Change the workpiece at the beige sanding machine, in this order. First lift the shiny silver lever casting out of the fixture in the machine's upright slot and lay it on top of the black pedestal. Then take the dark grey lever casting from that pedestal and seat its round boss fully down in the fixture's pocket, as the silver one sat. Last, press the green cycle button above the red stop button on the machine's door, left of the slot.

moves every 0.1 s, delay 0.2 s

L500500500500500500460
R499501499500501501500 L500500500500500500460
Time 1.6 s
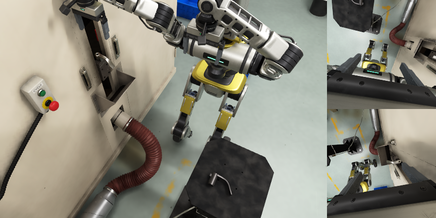C556 R433656447500600500412500548110e497635443 L534656412500600500412500548110e594635391

R496501497501504502484e501500499 L500500500500500500460
R493502495503507504500e501500499 L500500500500500500476
R490504493503510505475e502501499
R488505491504512507500e501504495
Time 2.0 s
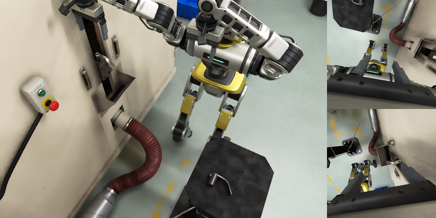C556 R432657446497600502415496553094e498635443 L534656412500600500412500548050e594635391

R486505490505514508486e499508490
R485506490505515509500e498511487
R485506490505515510485e498512487
R486506491505514510500
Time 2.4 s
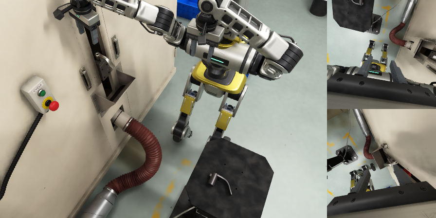C556 R426659442487599510428483568065e497638439 L534656412500600500412500548050e594635391

R487505492505514510496
R488505493505513511500
R489505494505513511500
R490505495505513512500
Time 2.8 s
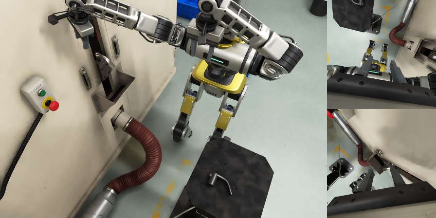C556 R420661438475594522447468579046e497644434 L534656412500600500412500548050e594635391

R490505496504512513500
R492505498504512513500
R494504499504511513500
R496504501503510514500
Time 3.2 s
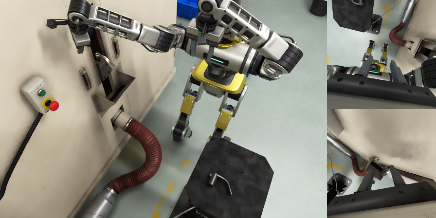C556 R416663437464587533470455584046e499650428 L534656412500600500412500548050e594635391

R498504504502510515500e513522484
R500503506501510515500e512525484
R502503507501509516500e513530483
R504504510500508516500e511536483
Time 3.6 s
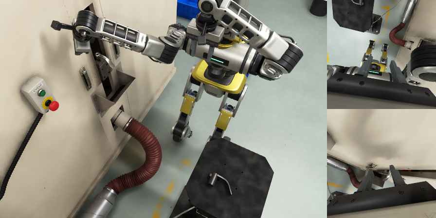C556 R415665438452577542493449585046e504659421 L534656412500600500412500548050e594635391

R507504513498508516500e504545484
R509502515497507516500e499549487
R511502515496506516500e498547491
R514502517495505516500e501544494
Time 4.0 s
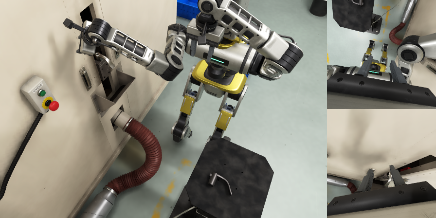C556 R418666443440565547516452586046e506677415 L534656412500600500412500548050e594635391

R515501520494505516500e501538497
R517501521493505516500e500535500
R518502522492505515500e496533502
R519501523491505515500e493531504
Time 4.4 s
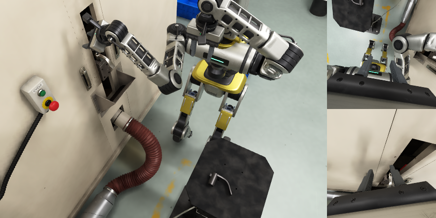C556 R425667451429553546532466588046e506695413 L534656412500600500412500548050e594635391

R520502524491505514500e489530506
R519502524491505513500e487526507
R518501522491504512500e490521506
R516501519492504510500e490515506
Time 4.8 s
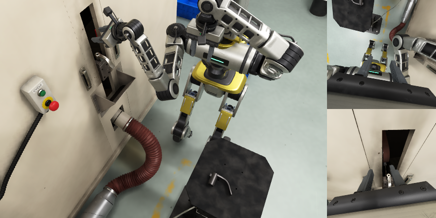C556 R433667461422543545543486589046e503707415 L534656412500600500412500548050e594635391

R512501514494503507500e491511505
R507501509496502504500e494506503
R503500503498501502500
hold
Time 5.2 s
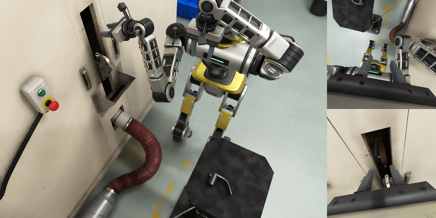C556 R438668467419538544547499588046e500712417 L534656412500600500412500548050e594635391

R500500500
hold
R500502500 L500502500
R500507500e499506500 L500506500e499508499
R500513500e499513500 L500513500e498515500
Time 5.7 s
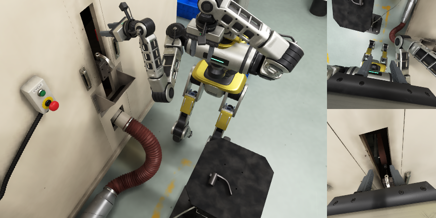C556 R439668467419537544548500588046e500713418 L534656412500600500412500548050e594635391

R499519500e499518500 L500519500e499520500
R500523500e501523500 L500523500e500522499
R500526500e502526501 L500526500e501523497
R500524500e501524501 L500524500e501522498
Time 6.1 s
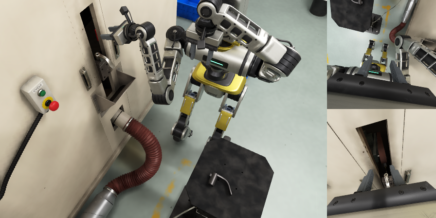C556 R438674467419538544548500588046e500721418 L534663412500600500412500548050e594642390

R500521500e500521500 L500521500e500521500
R500520500e500520500 L500520500e500521501
R500520500e500520500 L500521500e500521500
R500521500e500521500 L500521500e500521500
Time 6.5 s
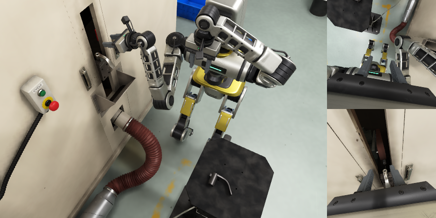C556 R439684467419538544548500588046e500730418 L534673412500600500412500548050e594652390

R500521500e500521500 L500521500e500521500
R500521500e500521500 L500520500e500521501
R500521500e500521500 L500521500e500521500
R500521500e500521500 L500521500e500521500
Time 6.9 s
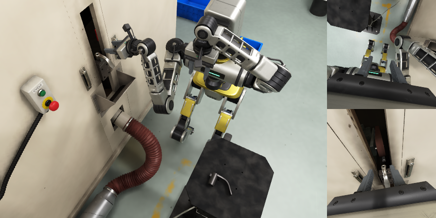C556 R439693467419538544548500588046e500740418 L534682412500600500412500548050e594661390

R500521500e500521500 L500521500e500521500
R500521500e500521500 L500520500e500521500
R500519500e499519500 L500519500e500520501
R500514500e498514499 L500515500e499519503
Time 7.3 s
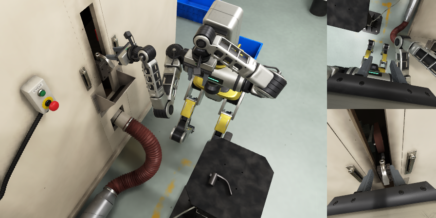C556 R439703467419538544548500588046e500749418 L534691412500600500412500548050e594670390

R500508500e498508499 L500508500e499512503
hold
hold
L500501500
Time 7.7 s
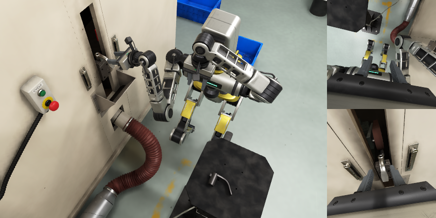C556 R438708467419538544548500588046e499753417 L534696412500600500412500548050e594675391

hold
hold
R496502502e494503502
R491504505e486506505
R485507509501500501500e481510509
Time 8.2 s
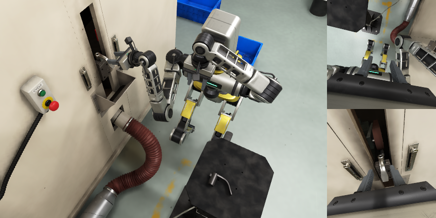C556 R438708467419537544548500588046e498753418 L534696412500600500412500548050e594675391

R481509511e482511510
R478510513501499501500e484510509
R478510512
R482508510500499501500
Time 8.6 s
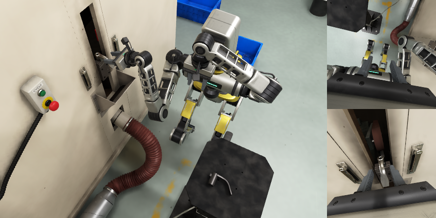C556 R431711471418536545548500588046e491757422 L534696412500600500412500548050e594675391

R487506507
R494503504500500501500
hold
R500500500
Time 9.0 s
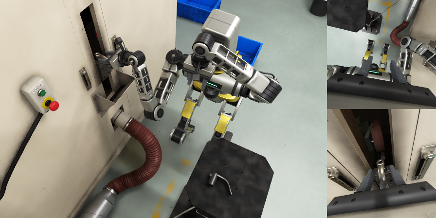C556 R425714475417535544547500588046e488759424 L534696412500600500412500548050e594675391

R500500500500500500460
R500500500500500500460
R500500500500500500475
hold
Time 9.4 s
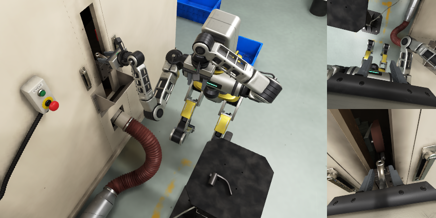C556 R424714475417535544547500588018e488759424 L534696412500600500412500548050e594675391

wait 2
R500497500
R500493500
R500487500
R500482500
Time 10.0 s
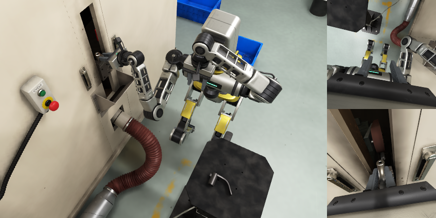C556 R424713475417535544547500588018e487758423 L534696412500600500412500548050e594675391

R500477500
R500474500
R503474498
R508476496501500501500
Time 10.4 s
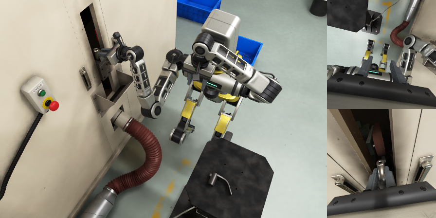C556 R424704475417535544547500588018e484749422 L534696412500600500412500548050e594675391

R517481491
R524486486501499501500
R528491480502497502500e515503494
R528495475503495504500e519509495
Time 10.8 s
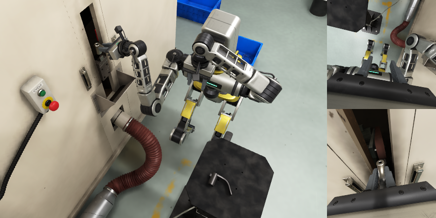C556 R431696472417534544547500588018e487743419 L534696412500600500412500548050e594675391

R524496471505492505500
R520496468507490507500e516520499 L500500499
R517496465509488508500e507524504 L496500497500501503500
R516497464510487509500e509524504 L491500492500502505500e505499499
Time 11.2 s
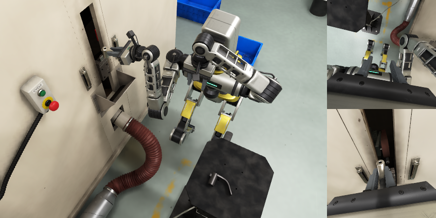C556 R441694460410525536537496593018e495748418 L534696412500600500412500548050e594675391

R516496463510487509500e514522503 L486499487501503509500e508499499
R516496463510487509500e508521505 L481499483501504512500e507503494
R517497463510486509500e500519508 L477498479501505515500e505507489
R517499464510486509500e502519507 L474498478501506517500e505510486
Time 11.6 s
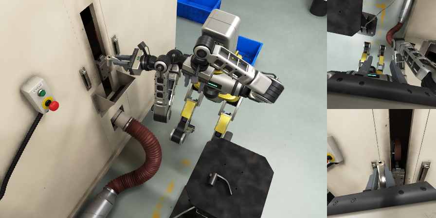C556 R448692444403509521520486597018e499758419 L528696407488599501415489551050e596675389

R518499463510486508500e509518506 L473498477501506517500e504512485
R519499462510486508500e511516506 L473498477501506517500
R520500462510486508500e511516506 L474497476501506517500
R521502462510486508500e510517507 L474496477501506518500
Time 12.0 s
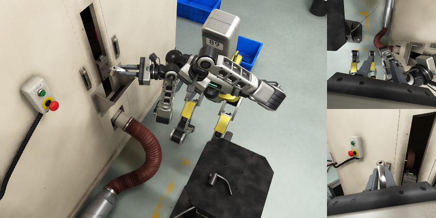C556 R456692428400496501502473596018e502766422 L517695398464593505425468558050e597680383

R522503462510486508500e509516507 L474496477501506518500e499520483
R523504462510486508500e506514507 L474497477501506517500
R524506462510486508500e495511508 L474497477501505517500
R525507462509486508500e491509508 L474495478501505517500
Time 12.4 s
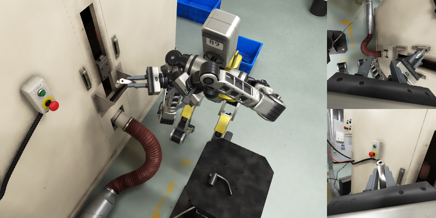C556 R466694411403486479486458590018e506772425 L505693388443581511441450564050e597688376

R526508462510486507500e498508507 L476496479501505516500
R527509461510486507500e504508505 L479497481501505514500
R526509463509486506500e505508505 L484497485501504512500
R524509467508487506500e504507504 L488498489501503509500
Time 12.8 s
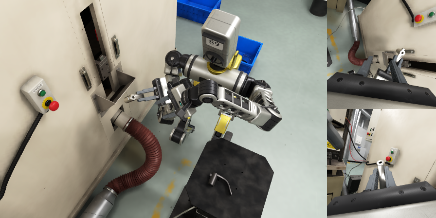C556 R477697395412481457474443578018e505776428 L495692379427566517459437566050e595695372

R520507474506490505500e503504503 L494498494
R514505482504493503500e502503502 L498499498
R507502491502496502500 L499499501
hold
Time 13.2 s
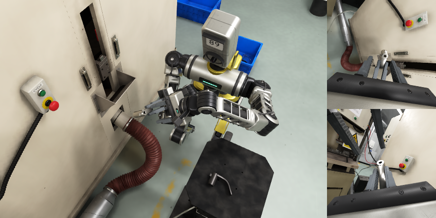C556 R485701383421481442466435568018e506778429 L492691375422560520466434567050e594698371

hold
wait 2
R500499500
L498502501
L494505502500501499500
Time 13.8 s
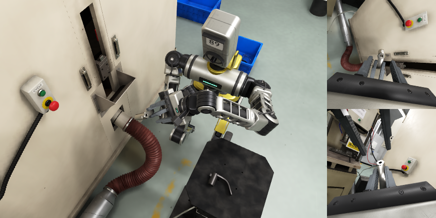C556 R486701383422481441466434567018e506778430 L492691376422560520466434567050e594698371

L489510503
L484514505501502498500
L482516506
L481515506501501499500
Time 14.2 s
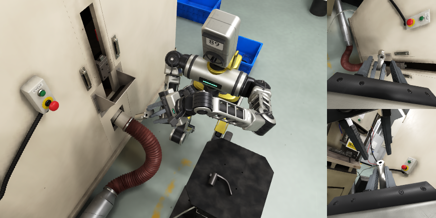C556 R486701382422481441466434567018e506778430 L487695377424561521466434567050e590700371

L484513505500501499500
L487510504
L492506502
L497502501
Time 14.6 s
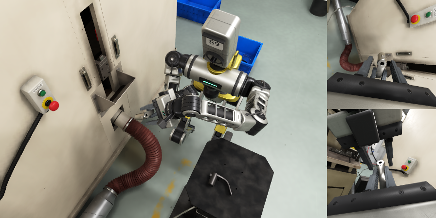C556 R486701382422481441466434567018e506778429 L480701379425562523466434567050e584702373

hold
hold
L500500500500500500460
L500500500500500500460
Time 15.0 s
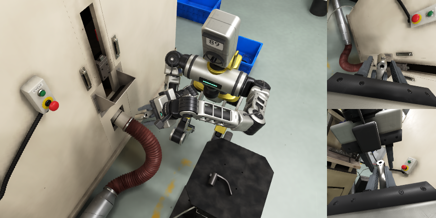C556 R486701382422481441466434567018e506778430 L479701379425562523466434567050e584702373

L500500500500500500460
hold
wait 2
R500499501500500500528
hold
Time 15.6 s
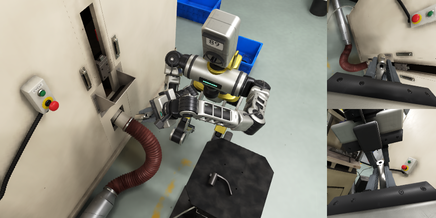C556 R486701382422481441466434567018e506778430 L479701379425562523466434567026e584702373

R500500500
hold
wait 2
R504501503 L499499499
R508502506 L497499497
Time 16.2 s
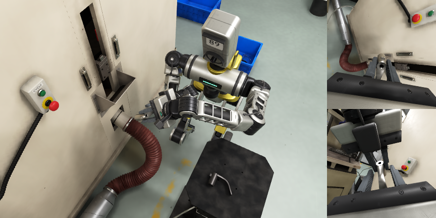C556 R486701383422481441466434567046e506778429 L479702379425562523466434567026e584702373

R512503510499500499500 L496501494
R514503512499499499500 L496503491500499499500
R512502512500498498500e506500499 L501507483500498496500
R507501510500498496500 L508512477499497494500
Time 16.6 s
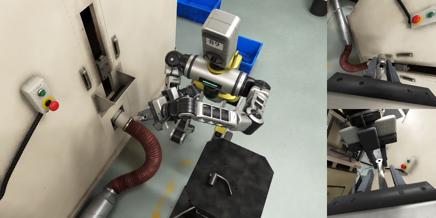C556 R491702386422481441465434567046e509780430 L478702377425563523465435567026e582702374

R500499506499497495500 L519516473499497492500
R494497503499496494500 L531518472499496490500
R489496501499496493500e500492494 L541518475499495488500
R488496501499496492500e497490493 L547517480499495488500
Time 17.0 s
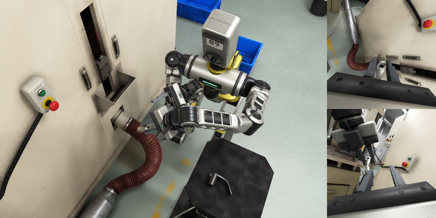C556 R491702389424486437458438566046e512778429 L485709366432571518455440566026e584703372

R487496501499496492500e498490493 L550514483499496488500
R488495501499495492500 L552514484499496488500
R489496501499495493500 L553514485499496488500
R490496501499496494497 L553514485499496488500e535498495
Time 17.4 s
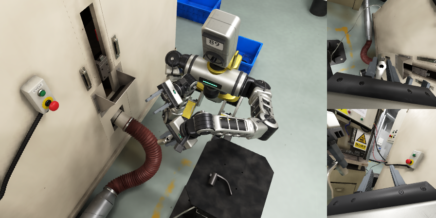C556 R485700389427494432446444563046e512774426 L506716358445583512441451564026e599703367

R492497500499497495500e497493496 L553513485499496488500
R495498501499498496500e493494496 L553513485499496488500
R497499501e494497498 L553513485499496488500
L553512485499496488500
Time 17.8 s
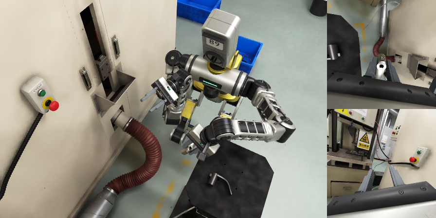C556 R482699390430498429439450561043e511771424 L529722351459591508429463560026e614703365

L553512485499496488500
L553513484499495488500
L553513484499495488500
L553513485499496488500
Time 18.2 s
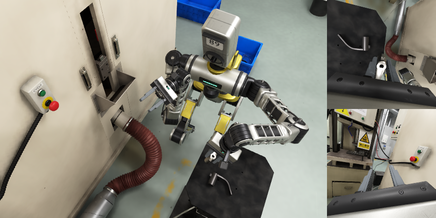C556 R482698390430498429439450561043e510771424 L551728344475597504420477556026e626705366

L552513485499496488500
L549514486499496489500e523503506
L542517489499497490500
L533519491499497492500
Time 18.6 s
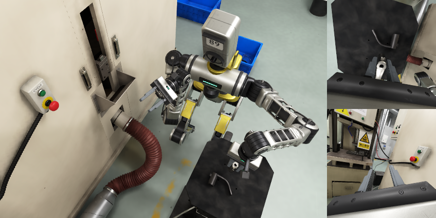C556 R482699390430498429439450561043e510771424 L574734338492600501414492551026e637708367

L521522494500498495500
L511523497500499497500
L504519499
L501514500
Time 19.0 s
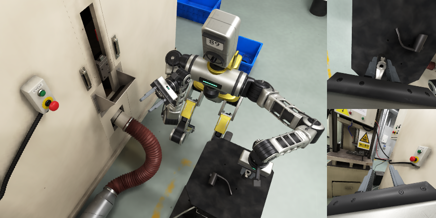C556 R482698390430498429439450561043e510771424 L584744335500600500413500549026e643712369

L499509500
L499505500
hold
L500503500
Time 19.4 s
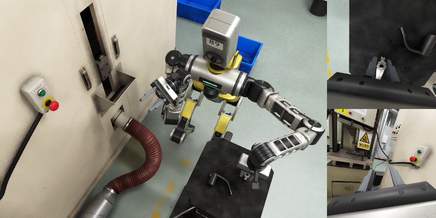C556 R482698390430498429439450561043e510771424 L584747335500600499412501548026e644714368

hold
hold
L500500500500500500500
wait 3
L500500500500500500528
hold
hold
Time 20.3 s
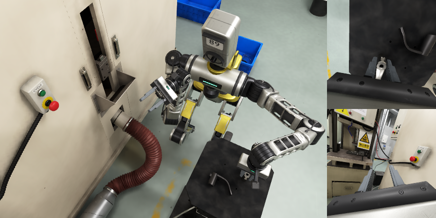C556 R482698390430498429439450561043e510771424 L584747335500600499412500548028e644714369

hold
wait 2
L500496500
L499491500501500500500
L499483500
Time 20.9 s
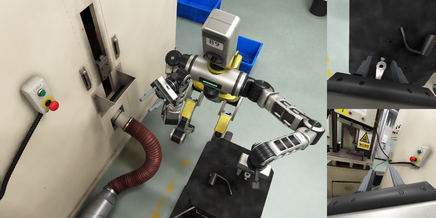C556 R482698390430498429439450561043e510771424 L584747335500600499412500548054e644714369

L498477500e493486501
L493475500499500501500e491481502
L487478499498500501500e488483501
L477486498496500502500
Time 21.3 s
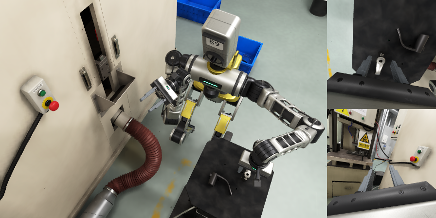C556 R482698390430498429439450561043e510771424 L583738335499600500412500548054e641709369

L468494497495500503500
L460500496494500504500
L457504496493499505500
L458506496493499504500
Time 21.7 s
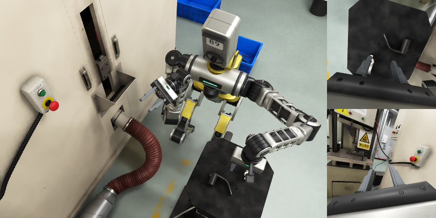C556 R482698390430498429439450561043e510771424 L570734334496600493412499548054e633705367

L461505497494500504500
L469504497495500504500
L478503498496500503500
L489501499
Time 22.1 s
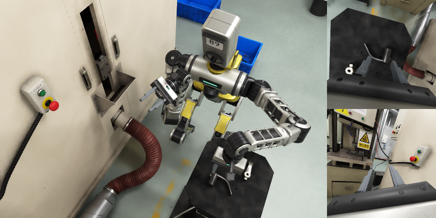C556 R482699390430498429439450561043e510771424 L554737333490598484412499548054e624705365

L496500500
hold
hold
L500505500
L499510499500500500495
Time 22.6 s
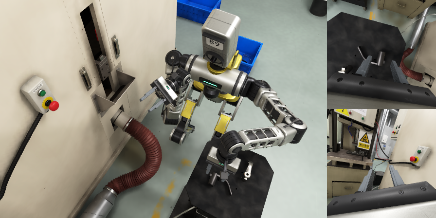C556 R482698390430498429439450561043e510771424 L551737332489598482412499548054e622704365

L498515497
L497518496
L498521496500499500500e500505498
L497523496
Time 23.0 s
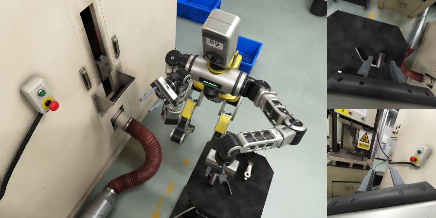C556 R482698390430498429439450561043e510771424 L550743331489598482412499548049e622707364

L497521497
L498518497
L499513497
L500509498
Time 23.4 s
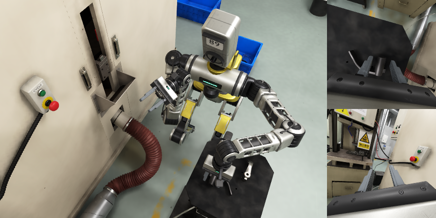C556 R482698390430498429439450561043e510771424 L549752330489598482412499547049e622710363

hold
L500501500
L499500500500500500460
L499500500500500500460
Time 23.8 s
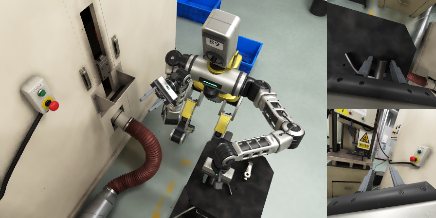C556 R482698390430498429439450561043e510771424 L549754329489598482412499547049e622711363

L500500500500500500466
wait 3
R500498501499500500500 L500495500
R500495502 L500488500
R500492503498499500500 L498479502501500501500
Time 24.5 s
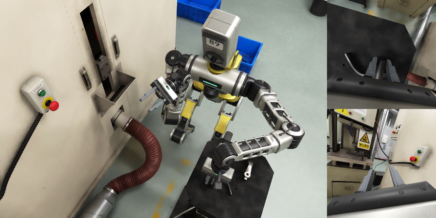C556 R482698390430498429439450561043e510771424 L548754329489598482412499547026e622711363

R500490504497499500500 L495474504503500501500
R500488505496499501500 L489472508506499503500
R500487506496499501500 L484473512509498505500
R500487506496499500500 L478476516512498507500
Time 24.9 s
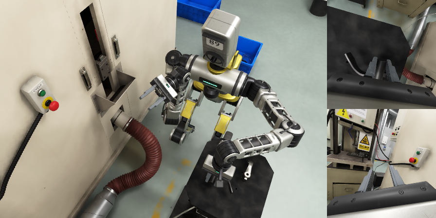C556 R482695391431496428438452562043e511768422 L547745330488598486412496547026e619707364

R500487505496500500500e497491495 L473479518514498508500
R500487505496500501500e496491496 L471482520516497509500
R499487505496499501500e497491497 L471481521516497509500
R500486506496499501500e495490497 L471480521516497509500
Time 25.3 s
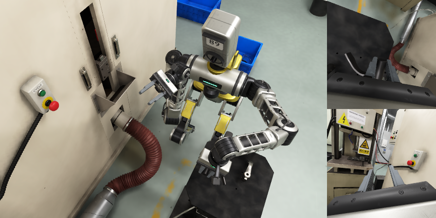C556 R482689394431491428438455565043e510764420 L537736337477597503412478541026e610706364

R500486506496499500500e491489496 L471481521516498509500
R500487505496499500500e489489496 L471481520516497510500
R499487505496499501500e490490497 L471480520516497510500
R499487506496499501500e493490498 L471479520516497509500
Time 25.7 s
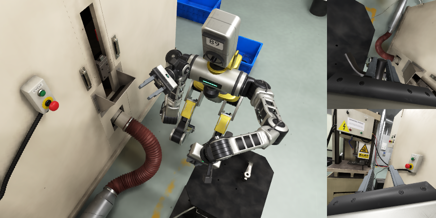C556 R482683396432486428437459566043e507760418 L525728346464590525415458530026e602707365

R500488505497499500500 L471479520516498509500
R500491504497500500500 L471479519516497510500
R500494503 L471479519516497510500
L472478519516497509500
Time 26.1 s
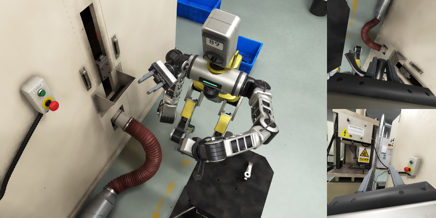C556 R482678398433482428437462567043e505756417 L512719355451576543421441514026e594708367

L471478519516497509500
L472478519517497510500
L472478518517497510500
R500499500 L472478518516497509500
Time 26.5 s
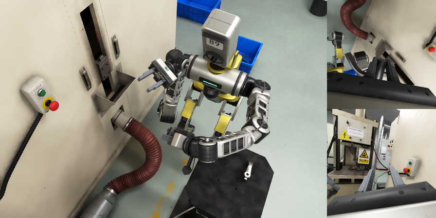C556 R481677399433481428437462568043e505755417 L500710363440556556429429495026e587710368

R500499500 L472478518516498509500
L472477518516497510500
L472477517517497510500
L473477517516497509500
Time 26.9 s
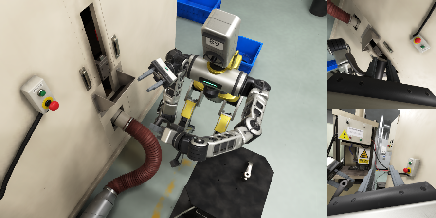C556 R481677398433481428437462568043e506755417 L487701371431532565440424474026e581714370

L472477517516497509500
L473477517516497510500
L473478516516497510500
L475479514516497509500e485506508
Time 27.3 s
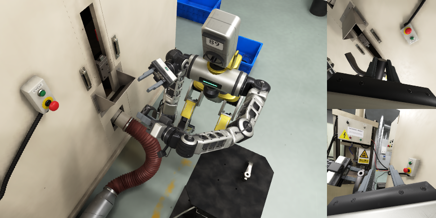C556 R482677398433481428437462568043e506755417 L475691378425506566452425454026e574718373

L477480513514498508500
L482485511511498507500
L487489508508498505500
L494494503505499502500
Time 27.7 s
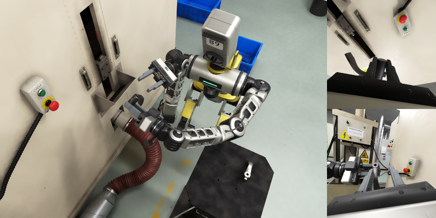C556 R482677398433481428437462568043e506755417 L465682384424483563463432437026e567720377

L498497502
hold
hold
R496499496
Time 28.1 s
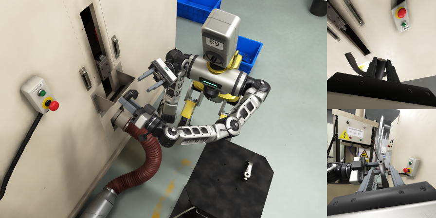C556 R481677398433481428437462568043e506755417 L462680386424477560466435432026e566721378

R492498490500500500497
R487497484e493503502
R484496481e491502502
R482495481499501500500e492501502
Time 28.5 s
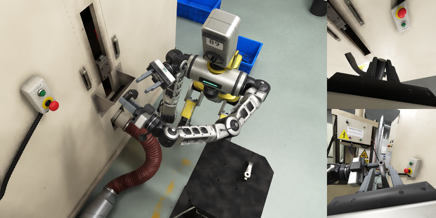C556 R478676395433481428437462568040e504756418 L463680386424477560466435432026e566721378

R483495482e492500502
R487496485 L500499500
R490497490
R496498495
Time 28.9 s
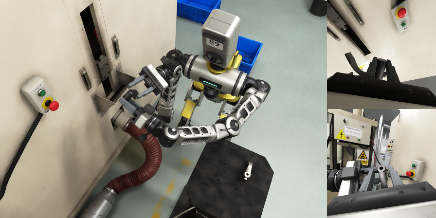C556 R471674387432481429438463569040e501756418 L462680386424477560466435432026e566721378

hold
hold
R500500500500500500460
hold
hold
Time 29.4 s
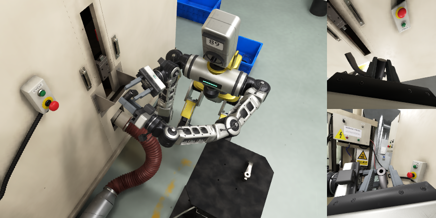C556 R470674386433481429438463569040e501756418 L462680386424477560466435432026e566721378

hold
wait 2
L500500500500500500519
hold
hold
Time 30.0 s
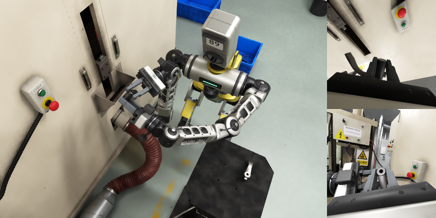C556 R470674386432481429438463569025e501756418 L463680386424477560466435432028e566721378

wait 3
R499499502 L504501497
R497498504500500500500 L509502494
R493498507500501499500 L514501489
R489498512500503499500 L517500487
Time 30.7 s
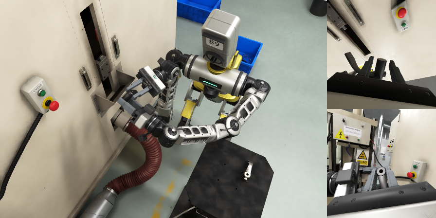C556 R470674386433481429438463569025e501756418 L464681385424477560466435432045e568722376

R484499519499507497500e492495500 L519498485
R479500525498510495500e489493501 L518496486
R475501532498513494500e489492501 L514494489
R473502536498515493500e491492500 L510494493
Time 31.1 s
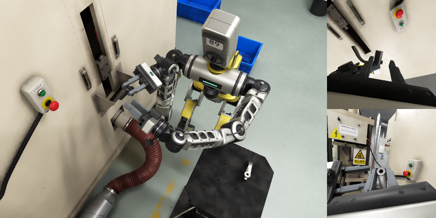C556 R464674392427483434441466573025e498754418 L471680379424477560466435432045e574723372

R473502538497516492500e490491500 L506496496
R474503537497516491500e490490500
R476504537496516491500e498490498
R478505536496516491500e500490498
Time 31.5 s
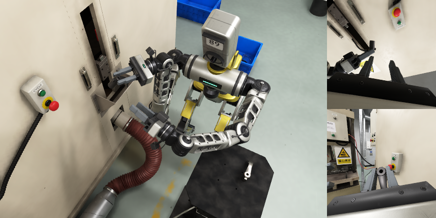C556 R453675407413490452455474586025e493750418 L474678376424477560466435432045e575722371

R480506535497516491500
R481507536497516491500
R483508535496516491500
R485508534495515491500e501490498
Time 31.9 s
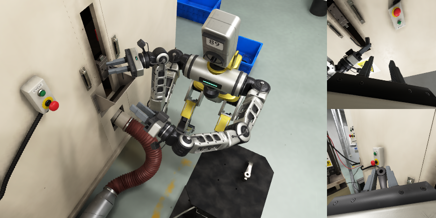C556 R443677423403501474474484595025e492746418 L474678377424477560466435432045e575722371

R487509533496515490500e503489497
R489509532496515490500
R490510532496515490500e499489499
R492511532495514490500e502488498
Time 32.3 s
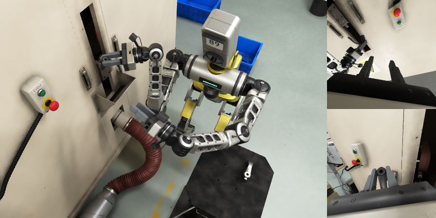C556 R437681438401514496495492600025e491741418 L474678376424477560466435432045e575722371

R494512530496514490500
R494512530496515490500
R495512530495514489500e496489500
R497512529495514489500e501485499
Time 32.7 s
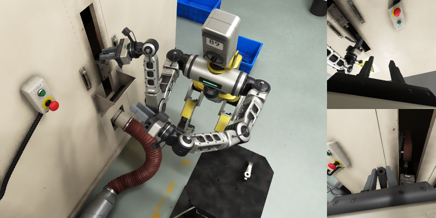C556 R434686451406529515515498599025e489737418 L474678377424477560466435432045e575722371

R498512528496514489500e494487502
R496513528496514489500e486491505
R491512527496511491500e493488503
R487509526497509493500e494487503
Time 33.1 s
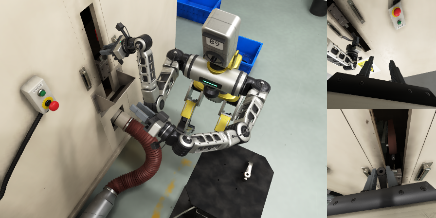C556 R432692464417546532536500593025e486732419 L474679377424477560466435432045e575722371

R480508523499506495500e488492506
R474507520499504497500
R474508516
R479509512
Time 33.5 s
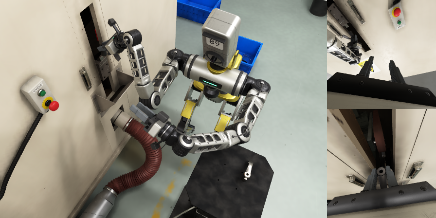C556 R425696475426555539547500588025e482728421 L474679376424477560466435432045e575722371

R486513507
R493516504
R498515501
R501513499
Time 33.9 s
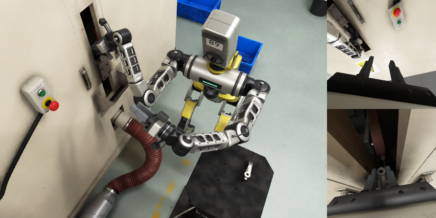C556 R417701479427555540548500588025e478731423 L474678377424477560466435432045e575722371

R502510499
R501507499
hold
hold
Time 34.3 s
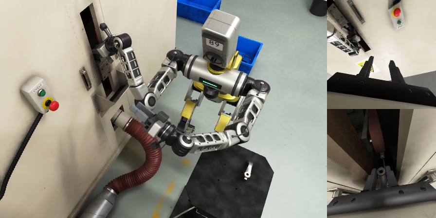C556 R417707479427555540548500588025e480736422 L474678377424477560466435432045e575722371

R501499500
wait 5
R501498500
hold
R500499500
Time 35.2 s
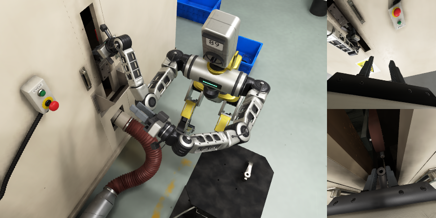C556 R417707479427555540548500588025e480736422 L474678377424477560466435432045e575722371

hold
R500500500
R501502500
R502503500
R501504499
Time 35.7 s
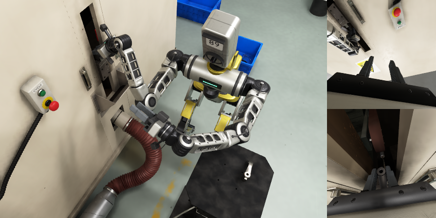C556 R417708479427555540548500588025e480736422 L474678377424477560466435432045e575722371

R500504499
R500504500
R501504500
R501504500
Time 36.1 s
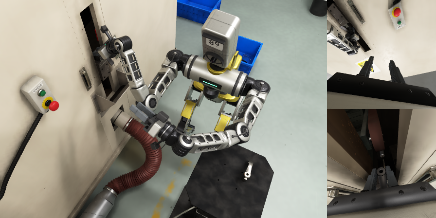C556 R417709479427555540548500588025e480738422 L474678377424477560466435432045e575722371

R500505500
R500505500
R500504500
R501504500
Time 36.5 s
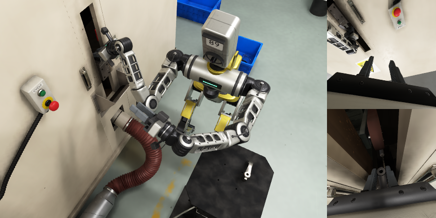C556 R417712479427555539547500588025e481740422 L474678377424477560466435432045e575722371

R501504500
R500504500
R500504500
R500504500
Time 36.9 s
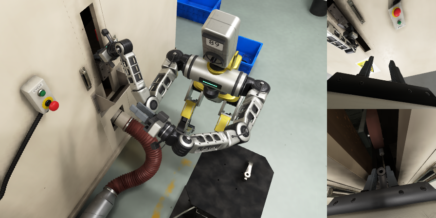C556 R417714479427555540548500588025e482741422 L474678377424477560466435432045e575722371

R500503500
hold
R500504500
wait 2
R500500500500500500500
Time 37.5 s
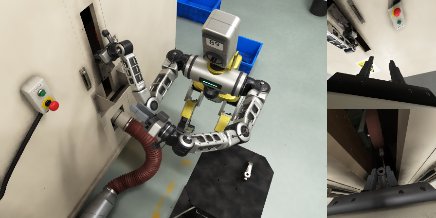C556 R417714479426554540547500588025e482742422 L474678377424477560466435432045e575722371

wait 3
R500500500500500500514
R500500500500500500513
hold
hold
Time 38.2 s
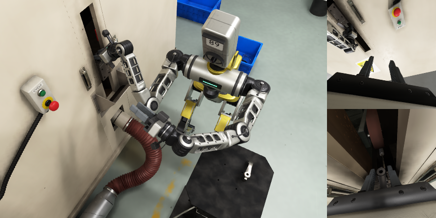C556 R417714479426554540547500588039e482743422 L474678377424477560466435432045e575722371

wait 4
R499501500500500499500
hold
R500501500500500499500
hold
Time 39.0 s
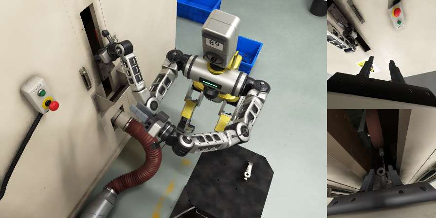C556 R417714479426555540547500588038e482742422 L474678377424477560466435432045e575722371

hold
R504498498
R510495495
R517489491
R522484487
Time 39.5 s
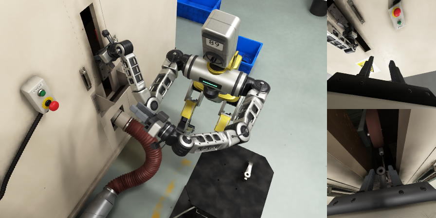C556 R419714478426555540547500588038e483742421 L474678377424477560466435432045e575722371

R522481483500499500500
R518480478501497501496
R509480472502493502500
R500481466503490503495
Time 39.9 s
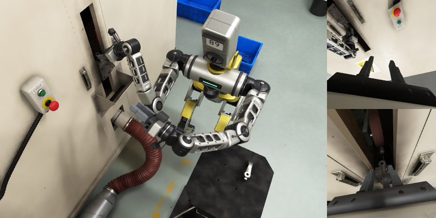C556 R428706471425554538545499589034e489738418 L474678377424477560466435432045e575722371

R490483460504486505500
R484484455504484506495
R481484453504483505500
R481483452504482505495
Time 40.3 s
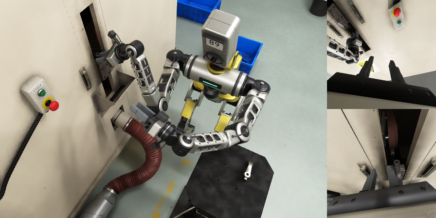C556 R425698454416547526528497596024e494736416 L474678377424477560466435432045e575722371

R481484451503482505500e503494499
R481484450503482505494e499495500
R481484449502482505500
R482484449501481505495
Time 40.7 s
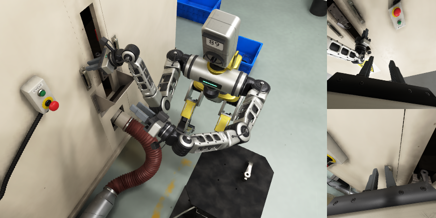C556 R417691433409541506503493600013e495734416 L474678377424477560466435432045e575722371

R482484448500481505500
R482485447498482505493
R482486446496483505500
R483485447495483505500e490490504
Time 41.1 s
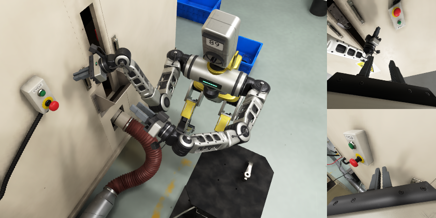C556 R409685411408534481477491597000e495729416 L474678377424477560466435432045e575722371

R484486450494484505500
R485488455493486505500
R489490463493490504500
R492493474494493503500
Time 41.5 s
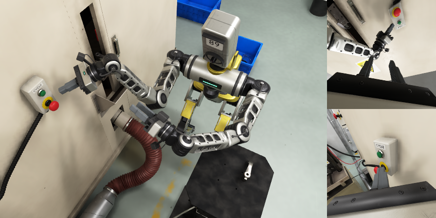C556 R402679389413526459456497590000e491724418 L474678377424477560466435432045e575722371

R495496487497496502500
R498499496499498501500
hold
hold
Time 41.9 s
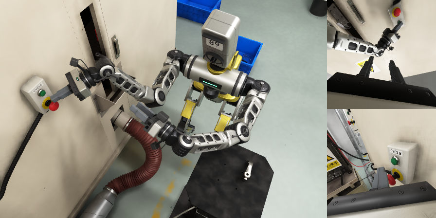C556 R400677382415522452451500587000e490722418 L474678377424477560466435432045e575722371

R495500503
R490499505
R486499507
R485499507
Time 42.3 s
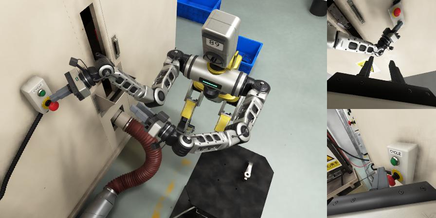C556 R398677383415521451450500587000e489722419 L474678377424477560466435432045e575722371

R486499507e495495504
R490500505e498493502
R494500503e500496501
R495500502
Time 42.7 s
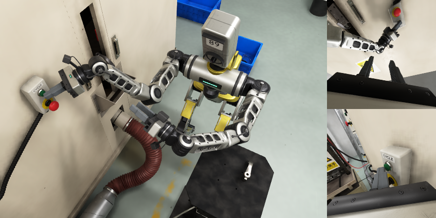C556 R392677386415521451450500587000e486719420 L474678377424477560466435432045e575722371

R496500502
hold
hold
R502500498
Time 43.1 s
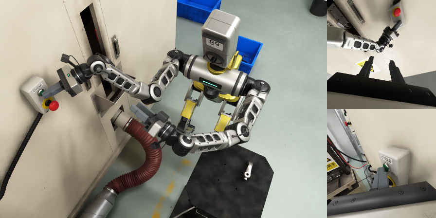C556 R392677386415521451450500587000e486719421 L474678377424477560466435432045e575722371

R508500496
R516499495
R523498496500500500522
R530497499
R533495503500500500525
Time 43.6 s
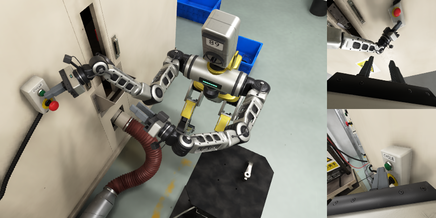C556 R396677385415521451450500587003e490720418 L474678377424477560466435432045e575722371

R534494508
R533494510500500500506e519505494
R527496508e509507497
R519497505e501507499
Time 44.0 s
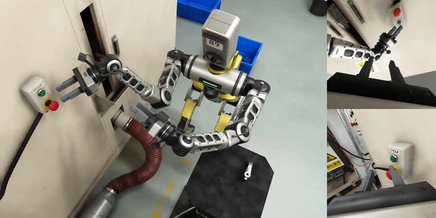C556 R410674387415521451450500587050e500722415 L474678377424477560466435432045e575722371

R509499503
hold
R500500500
hold
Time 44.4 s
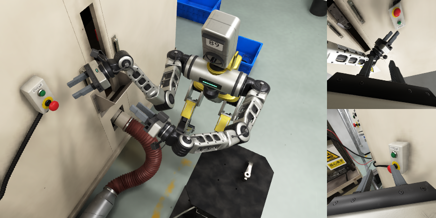C556 R417673389415521451450500587050e500724415 L474678377424477561466435432045e575722371

R500500500
hold
hold
hold
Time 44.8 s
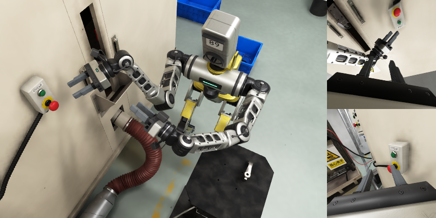C556 R417673389415521451450500587050e500724415 L474678377424477560466435432045e575722371

hold
hold
hold
hold
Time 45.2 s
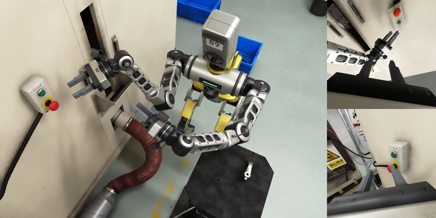C556 R417673389415521451450500587050e500724415 L474678377424477560466435432045e575722371

hold
hold
hold
hold
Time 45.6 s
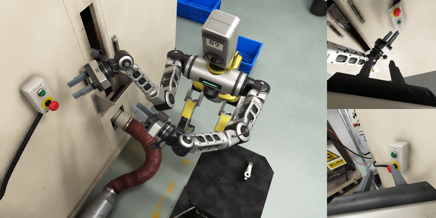C556 R417673389415521451450500587050e500724415 L474678377424477560466435432045e575722371

done
